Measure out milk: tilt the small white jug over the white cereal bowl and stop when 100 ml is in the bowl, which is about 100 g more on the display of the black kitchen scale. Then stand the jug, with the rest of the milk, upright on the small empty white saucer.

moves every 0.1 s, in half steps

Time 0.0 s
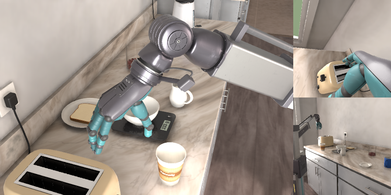C534 R483601365500600500410500456093t515490622i521603619m504605623r487605619l472601598e529562386

hold
R505502515
R514504539502500501500
R523508563503498502500
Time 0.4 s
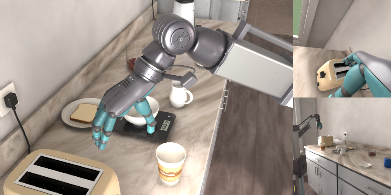C534 R486602371499600501410500456093t515490622i521603619m504605623r487605619l472601598e530563389

R527512581503498502500
R529516592503498502500
R531518597506498501500
R534518599508498502500
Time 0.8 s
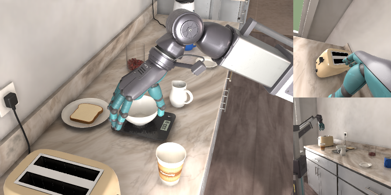C534 R492605391497600504411499455093t515490622i521603619m504605623r487605619l472601598e538566404

R534518599508500502500
R535520598506500501500
R535520595506498501500
R536522596508498502500
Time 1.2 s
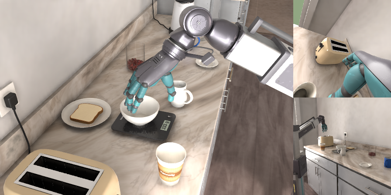C534 R500609412495600508411499454093t515490622i521603619m504605623r487605619l472601598e547570420

R540524598508498502500
R540528598508498502500
R538530597508498502500
R537532594510498503500
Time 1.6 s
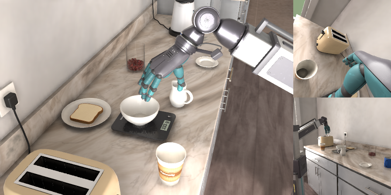C534 R509615433492599512412499452093t515490622i521603619m504605623r487605619l472601598e556576436

R538530592510498503500
R539530595510498503500
R536530593508498502500
R535530590508498502500
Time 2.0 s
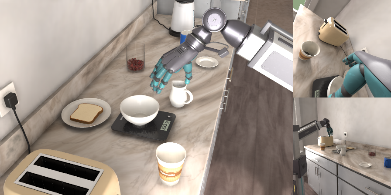C534 R517621451489598517413498451093t515490622i521603619m504605623r487605619l472601598e566582450

R537532591510498503500
R537534591510498503500
R537536591510498503500
R534538592510498503500
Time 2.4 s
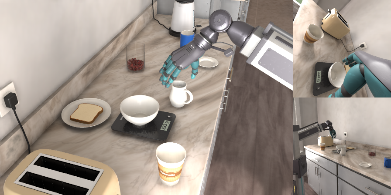C534 R526629473484596523414498449093t515490622i521603619m504605623r487605619l472601598e574588464

R534542596511498504500
R534546596511498504500
R534552592511498504500
R528556582511498504500
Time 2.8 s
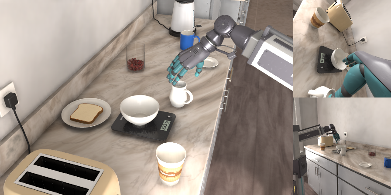C534 R533640494480593530415499447093t515490622i521603619m504605623r487605619l472601598e581597479

R522558573513496505500
R513556557511498504500
R507552539
R500534519504500500500
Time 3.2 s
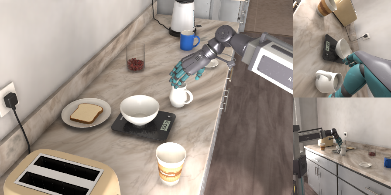C534 R536651506477591534416499446093t515490622i521603619m504605623r487605619l472601598e585607487

R499514506
hold
hold
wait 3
R498498496
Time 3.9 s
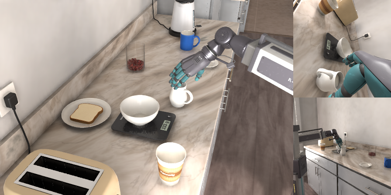C534 R536652506477591536416500446093t515490622i521603619m504605623r487605619l472601598e585609487

hold
hold
R496504500
R492518505
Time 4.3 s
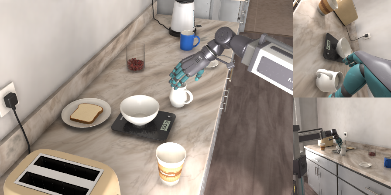C534 R536652506477591536416500446093t515490622i521603619m504605623r487605619l472602598e585609487

R488536509500498500500
R485554514
R482566515
R484558516
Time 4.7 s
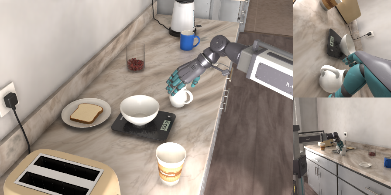C534 R533663509477591535417500445093t515490622i521603619m504605623r487605619l472601598e582617491

R487544513
R490534513
R492526509
R494514506
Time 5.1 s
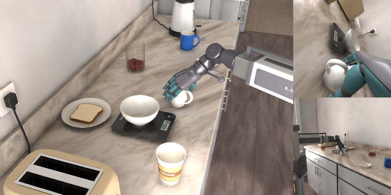C534 R531671512477591535416500445093t515490622i521603619m504605623r487605619l472602598e580624494

hold
hold
hold
Rt500503500i500497501m500497500r500497500l500498501
Rt500505500i500496501m500495500r500495500l500497502
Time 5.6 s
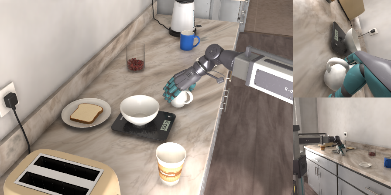C534 R530671512477591535416500445093t515492622i521602620m504603623r488603620l472600599e580624494

Ri500496501m500495500r500495500
Rt500505500m500495500r500496500
Rt500505500m500495500r500496500l500497501
Rt500505500m500495500r500496500l500497502
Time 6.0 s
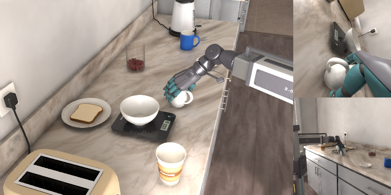C534 R530671512477591535416500445086t515498622i521599620m504598623r488598620l472598601e580624494

Rt500505500i500499501m500495500r500496500l500498501
Rt500504500i500495502m500495500r500496500l501500500
Rt500504500i500501500m500495500r500496500l500498501
Rt500503500i500499500m500495500r500496500l500496502
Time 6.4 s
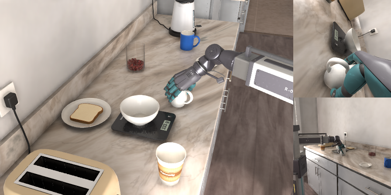C534 R530671512477591535416500445076t515503622i521597621m504590623r488592620l472595602e580624494

Rt500503500i500496501m500495500r500496500
Rt500498500i500497501m500495500r500496500l500496502
Rm500495500r500496500l500496502
Ri500497501m499500500r500496500l501496501
Ri500495501m500501500r500496500l501496501
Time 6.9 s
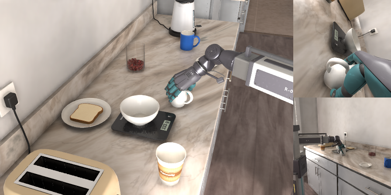C534 R530671512477591535417500445074t515502622i521594622m504586623r488587620l472589604e580624494

Ri500495501r500496500
Ri500495501r500496500l500501500
Ri500495500r500495500l500501500
Ri500496500r500495500l500499500
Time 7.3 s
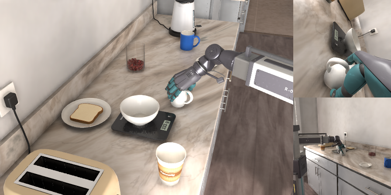C534 R530671512477591535417500445071t515501622i521588623m504587623r488581620l472588605e580624494

Rt500507500i500498500m500498500r500501500l500496501
Rt501520499i500491501m500494499l500497501
Rt501532496i499484501m500491499
Rt502533495i499481500m500490499
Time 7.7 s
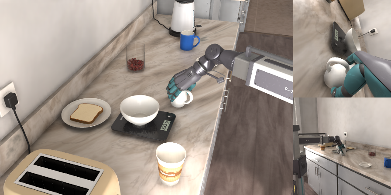C534 R531671512477591535416500445066t515506622i521587623m504586623r488582620l472585606e580624494

Rt502534493i499478499m500486498l500499500
Ri499478499r500497500l500498501
Rt502534493l500499500
Rl500501500
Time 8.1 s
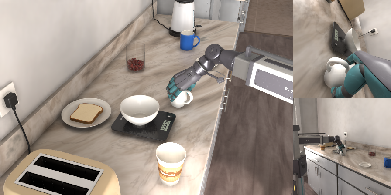C534 R531671512477591535417500445065t515506623i521587623m504586623r488581620l472584606e580624494

Rr500495499l501499500
hold
R498492496
R498476496m501486498l500501500
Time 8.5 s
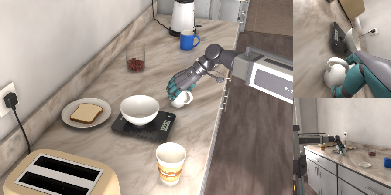C534 R530671512477591535417500445065t516507623i521587623m503586623r487579619l473583606e580624494

R493452491500502500500
R488432486500504500500t499534492i499477499
R476418470500508500500
R461414452500510500500t498534492l500498500
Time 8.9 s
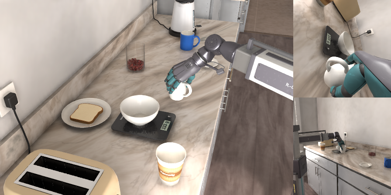C534 R528658509478591536415500448064t517507623i521587623m504586623r487579619l472584606e578613490

R451422434499512502500
R446436419499514502500t497534492i500477499l500501500
R443452411500514500500l500504499
R440466409497512498500
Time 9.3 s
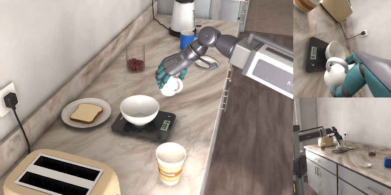C534 R517645493482591537410500456064t516507623i522587623m504586623r487579619l472585606e569602475

R438478412490512494500l500499500
R438484417479512488500
R441492423471510485500i499478499l500499500
R447498429471508485500l500503499
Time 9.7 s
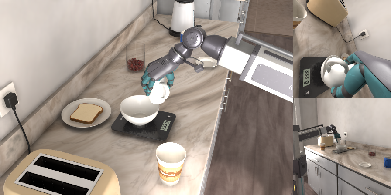C534 R505642476493596526407503464064t515507623i522586623m504586623r487579619l472584606e554598464

R455504439477508489500
R462506450483506493500l500504499
R475506464489504496500l500504499
hold
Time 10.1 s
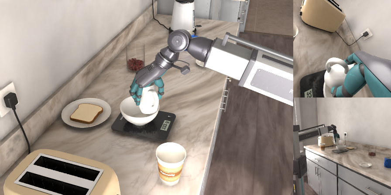C534 R497643465500599514405505468064t515507623i522586623m504586623r487580619l472588604e544597460

hold
Rl500499500
hold
hold
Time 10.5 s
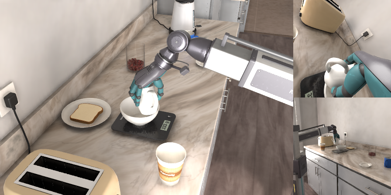C534 R497644464500599513405504468064t515507623i522586623m504586623r487580619l472589604e544598460

Rl500503499
hold
Rr501496500l500504499
hold
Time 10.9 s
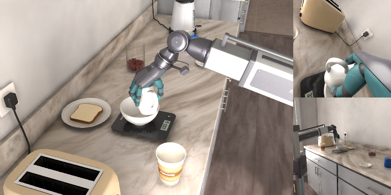C534 R497644464500599513405504468064t515507623i522586623m504586623r488580619l472593603e544598460

hold
Rt500534492i498478499l500499500
hold
hold
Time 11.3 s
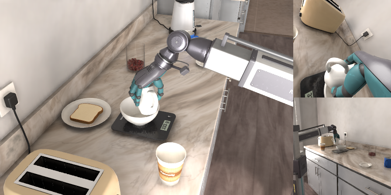C534 R497644464500599513405504468064t515507623i521586623m504586623r488580619l472593603e544598460

Rt501533492l500504499
hold
hold
hold
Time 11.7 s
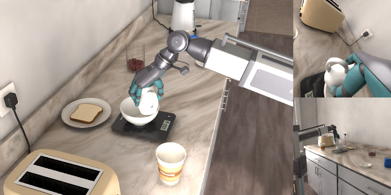C534 R497644464500599513405504468064t515507623i521587623m504586623r488580619l472596601e544598460

Rl500499501
hold
hold
Rt500533492r500496500l500498501
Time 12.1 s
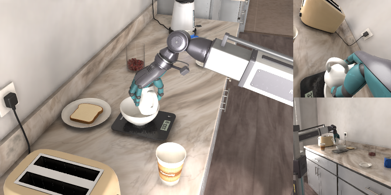C534 R497644464500599513405504468064t515507623i521587623m504586623r488580619l472595602e544598460

hold
hold
hold
Rl500498501
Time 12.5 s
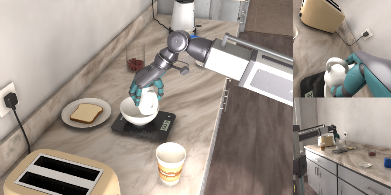C534 R497644464500599513405504468064t515507623i521587623m504586623r487580620l472593603e544598460

hold
hold
hold
Rt499533492l500498501
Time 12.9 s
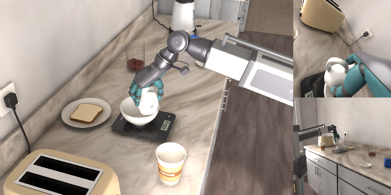C534 R497644464500599513405504468064t515507623i521587623m504586623r487580620l472592603e544598460

hold
hold
Rl500498501
hold
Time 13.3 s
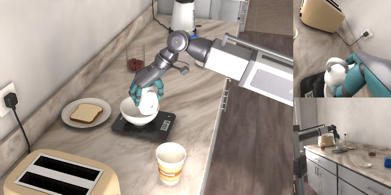C534 R497644464500599513405504468064t515507623i521587623m504586623r487580620l472589604e544598460

hold
Rl501498501
hold
R499496497497500498500
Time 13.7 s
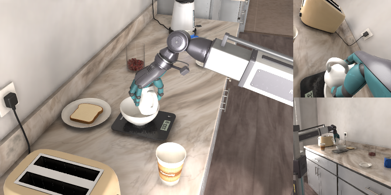C534 R497644464500599513405504468064t515507623i521587623m504586623r487580620l472587605e544598460

R499496497487500495500l500498500
R499496497477500491500
R499496497470498487500l500501500
R499498497467498485500l500505499
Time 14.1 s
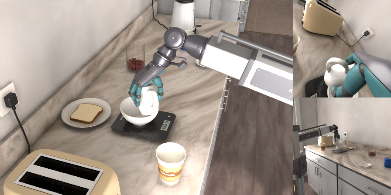C534 R497643463506600498406505467064t515507623i521587623m504586623r487580620l472585605e541597466

R499500497465498484500
R500504496465500484500l499500500
R500506496468500483500
R500508496473500486500
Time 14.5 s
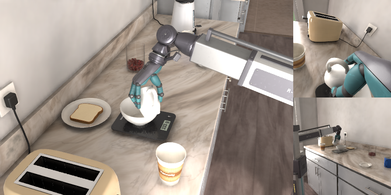C534 R498645462518595474407508465064t514507623i521587623m504586623r487580620l472588605e535600476

R498504499478500490500l501501500
R499502497482500492500
R499502497488500493500
R499502497491500495500
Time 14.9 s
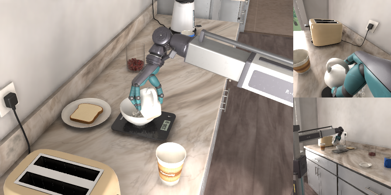C534 R498646461524589462407509463064t514507623i521586623m504586623r487580620l472589604e533604481

R499500497491500495500t501533492l500499500
R498498499491500495500
R498498499491500495500
R497500498490500497500l500503499
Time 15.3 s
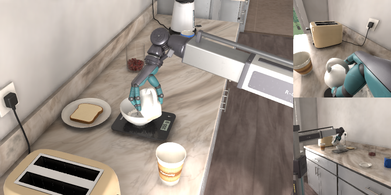C534 R498646461527586456408510463064t514507623i521586623m504586623r487580620l472587604e531605484

R498502499490500497500
R498500499491500495500t502533492l500504499
R498500499491500495500
R498500499493500496500
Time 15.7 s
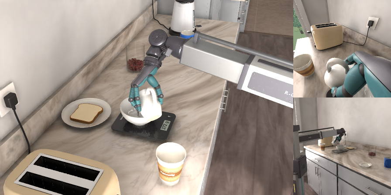C534 R498646461530581450408510462064t514507623i521587623m504586623r487580620l472592603e529608486

R498498499493500496500
R498498499493500496500l500499501
hold
hold
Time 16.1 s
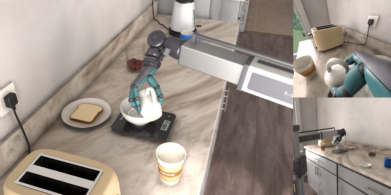C534 R498646461532578447408511462064t514507623i521586623m504586623r487580620l472591603e528609488

Rl500498501
hold
hold
hold
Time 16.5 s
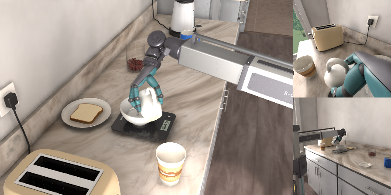C534 R498646461532578447408511461064t514507623i521587623m504586623r487580620l472589604e528609488

Rt502533492l500498501
hold
hold
hold
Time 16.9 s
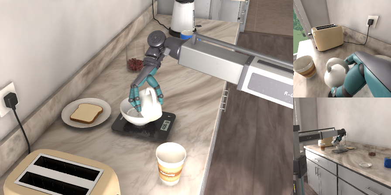C534 R498646461532578447408511461064t514507623i521587623m504586623r487580620l472587605e528609488

Rl500498500
hold
Rl500501500
Rt502533492l500505499
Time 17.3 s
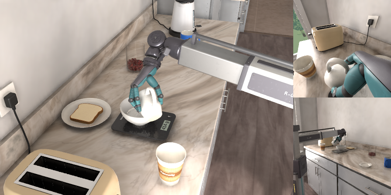C534 R498646461532578447408511461064t514507623i521587623m504586623r487580620l472586605e528609488

hold
R498498499498500499500l501500500
R498498499497500498500
R500500500495500497500
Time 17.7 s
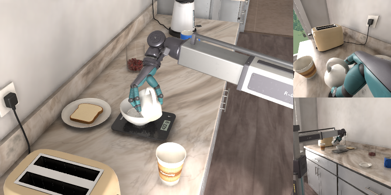C534 R498646461532578446408511461064t515507623i521587623m504586623r487580620l473589604e528609488

R500500500495500497500l500498501
hold
hold
hold
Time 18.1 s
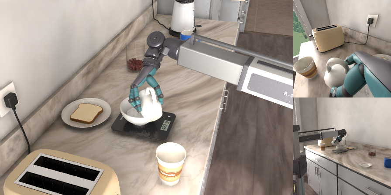C534 R499647461533576444409511461064t515507623i521587623m504586623r487580620l473587605e528610489

Rl500498501
hold
hold
hold
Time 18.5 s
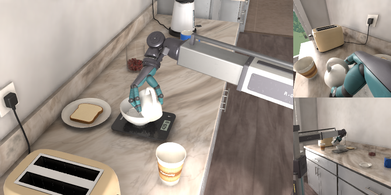C534 R499647461533576444409511461064t515507623i521587623m504586623r487580620l472585605e528610489

hold
hold
R499496497514500508500
R500492496527500514500
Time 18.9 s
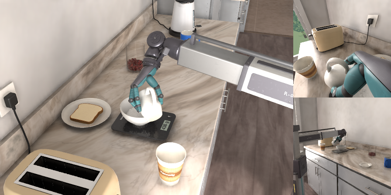C534 R498647461531579447408510462064t515507623i521587623m504586623r487580620l472585606e529609488

R501490494532500517500
R500488496534500518500
R498488499535500516500
R496486500533500515500
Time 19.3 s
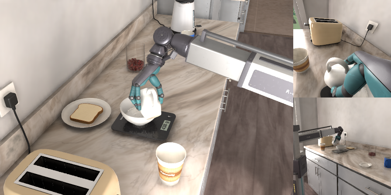C534 R498645461521592468407508464064t515507623i521587623m504586623r487580620l472585606e534602479

R496486500533500515500
R498484503534500518500
R504484509534500518500
R511484513535500516500
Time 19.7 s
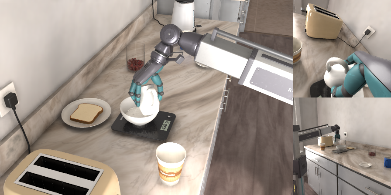C534 R498643464509599491406506466064t516507623i521587623m504586623r487580620l473585606e540597470

R518486520535500516500
R525486529535500516500
R534488545534500518500t500533492l500498500
R540492563532500517500
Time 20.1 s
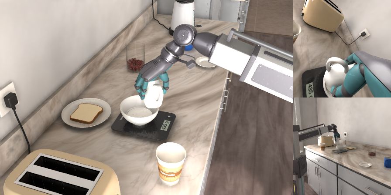C534 R502640470498599514406503467064t516507623i521587623m504586623r487579620l473585606e551596465

R547494579530500513500t499533492l500501500
R550494588524500510500l500504499
R549496587517500507500
R548498588511500504500l500499500
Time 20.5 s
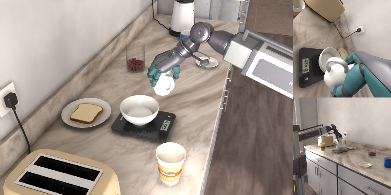C534 R513639490488594533406500467064t516507623i521587623m504586623r487580620l472587605e564597472

R548498588508500502500
R548500588t498532492l499500500
R550504588503500499500l500503499
R552506589
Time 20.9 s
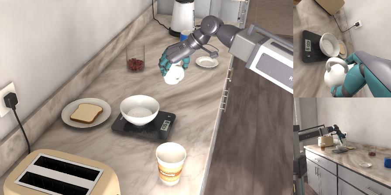C534 R524640510487592536406499467064t515507623i521587623m504586623r487580620l472586605e573598487

R552508589
R554508590r501496500l500503499
R555504593
R553500594l500503499
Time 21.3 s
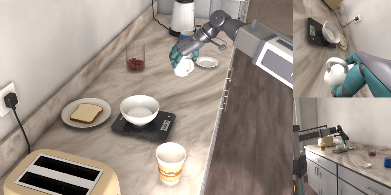C534 R536642530487592537406499467064t515507623i521586623m504586623r487580620l472589604e582599504

R550502592l500503499
R549506590
R549512587
R551516586
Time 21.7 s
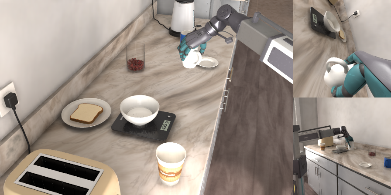C534 R547644550487592537406500467064t515507623i521586623m504586623r488580620l472592603e590601522

R552516589
R553516592
R553518592
R553518592
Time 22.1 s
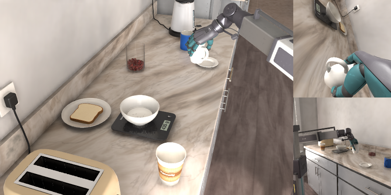C534 R557648567487592536406499467064t515507623i521586623m504586623r488580620l472593603e599604541

R553518592
R552520589
R550526585
R546528576
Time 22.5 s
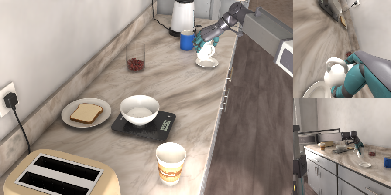C534 R568653588487592536406500467064t515507623i521586623m504586623r488580620l472593603e608608560

R540528563
R534530553
R521530536
R512528523
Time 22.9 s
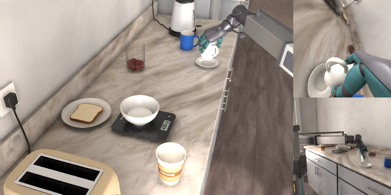C534 R576660601487592537406500467064t515507623i521586623m504586623r488580620l472593603e614615571

R506516510
R502502501
hold
hold
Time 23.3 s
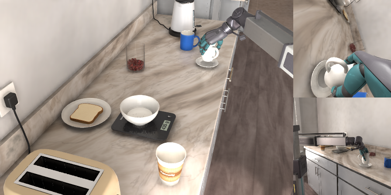C534 R578664604487592537406500467064t515507623i521586623m504586623r488580620l472593603e614617573

hold
hold
hold
R499494497
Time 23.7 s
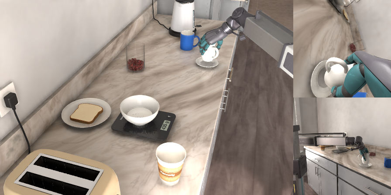C534 R578664604487592537406500467064t515507623i521586623m504586623r488580620l472593603e614617573

hold
hold
hold
R498508499497500501500
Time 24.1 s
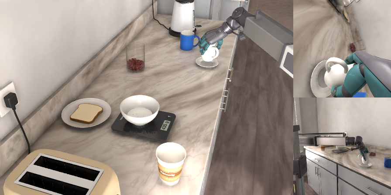C534 R578663604487592537406500467064t515507623i521586623m504586623r488580620l472593603e614617573

R499520502493500500500
R499524502
R498520499
R498512496
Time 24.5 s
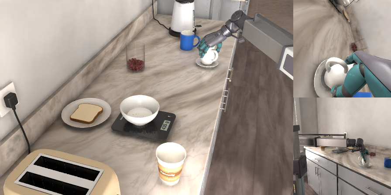C534 R577669604487593534406499467064t515507623i521586623m504586623r488580620l472593603e614621575

R497506498
R498502499
hold
hold
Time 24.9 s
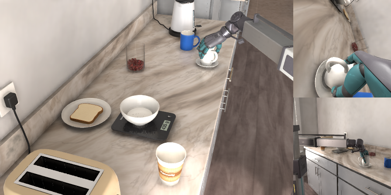C534 R577670604487593534406499467064t515508623i521586623m504586623r488580620l472593603e614622575

Rt499517497i500489500m501493499r500497500
R499498497t501500500i500499500m500499500r500499500
Rt500499500i500501500m500501500r500501500
Rl500501500
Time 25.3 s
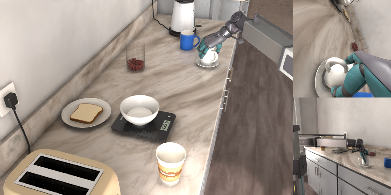C534 R577670604487593534406499467068t515505623i521588623m504588623r487581620l472593603e614622575

R499496497t499500500i500501500m500501500r500501500l500502499
Rm500501500r500502500
R499496497t500496500i500504499m500504500r500505500l500504498
R500496496t500493499i500507499m500507500r500511499l500506497
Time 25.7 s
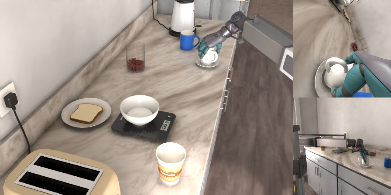C534 R577669604487593534406499467070t514505623i521589623m504589623r487583620l472594602e614622575

R500494496t501492499i500509498m500510500r500513499l500506497
R499494497t501491500i500510498m500511500r500512500
R501484494t501491500i500508498m500509500r500511501
R502472489t500494500
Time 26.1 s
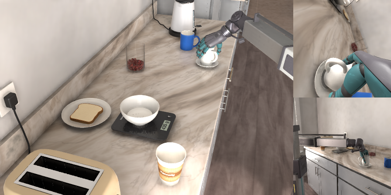C534 R577669604487593534406499467092t515494622i521600620m504601623r487598620l472601599e614620574

R505456484
R505442480r500503499
R507428476498500499500l500501500
R506420478
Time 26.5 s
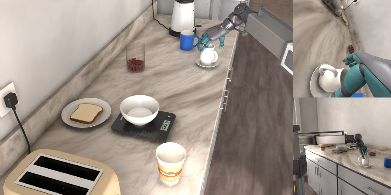C534 R579656600487593534406499467093t515490622i521603619m504605623r487605620l472601599e616610571

R504418481
R502424485
R503434488
R502446492
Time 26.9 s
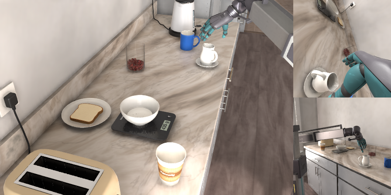C534 R580642598487593533406499467093t515490622i521603619m504605623r487606620l472601598e616597568

R500468496
hold
hold
hold
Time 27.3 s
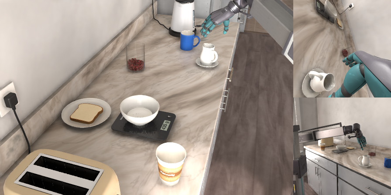C534 R580637597487593533406499467093t515490622i521603619m504605623r487606620l472601598e617593568

hold
hold
hold
hold
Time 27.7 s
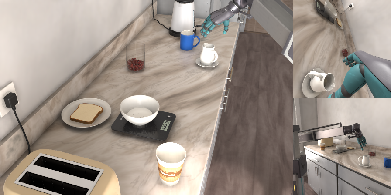C534 R580637597487593533406499467093t515490622i521603619m504605623r487606620l472601598e617593568

hold
hold
hold
hold
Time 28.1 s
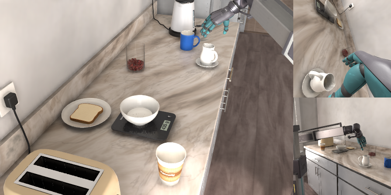C534 R580637597487593533406499467093t515490622i521603619m504605623r487606620l472601598e617593568

hold
hold
hold
hold
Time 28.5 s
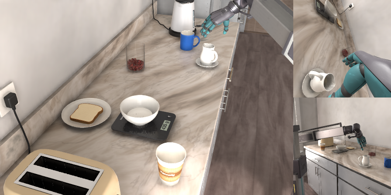C534 R580637597487593533406499467093t515490622i521603619m504605623r487606620l472601598e617593568

hold
hold
hold
hold
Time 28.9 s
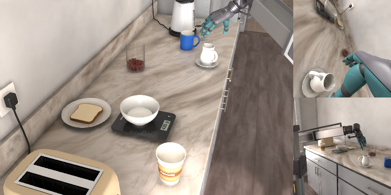C534 R580637597487593533406499467093t515490622i521603619m504605623r487606620l472601598e617593568

done
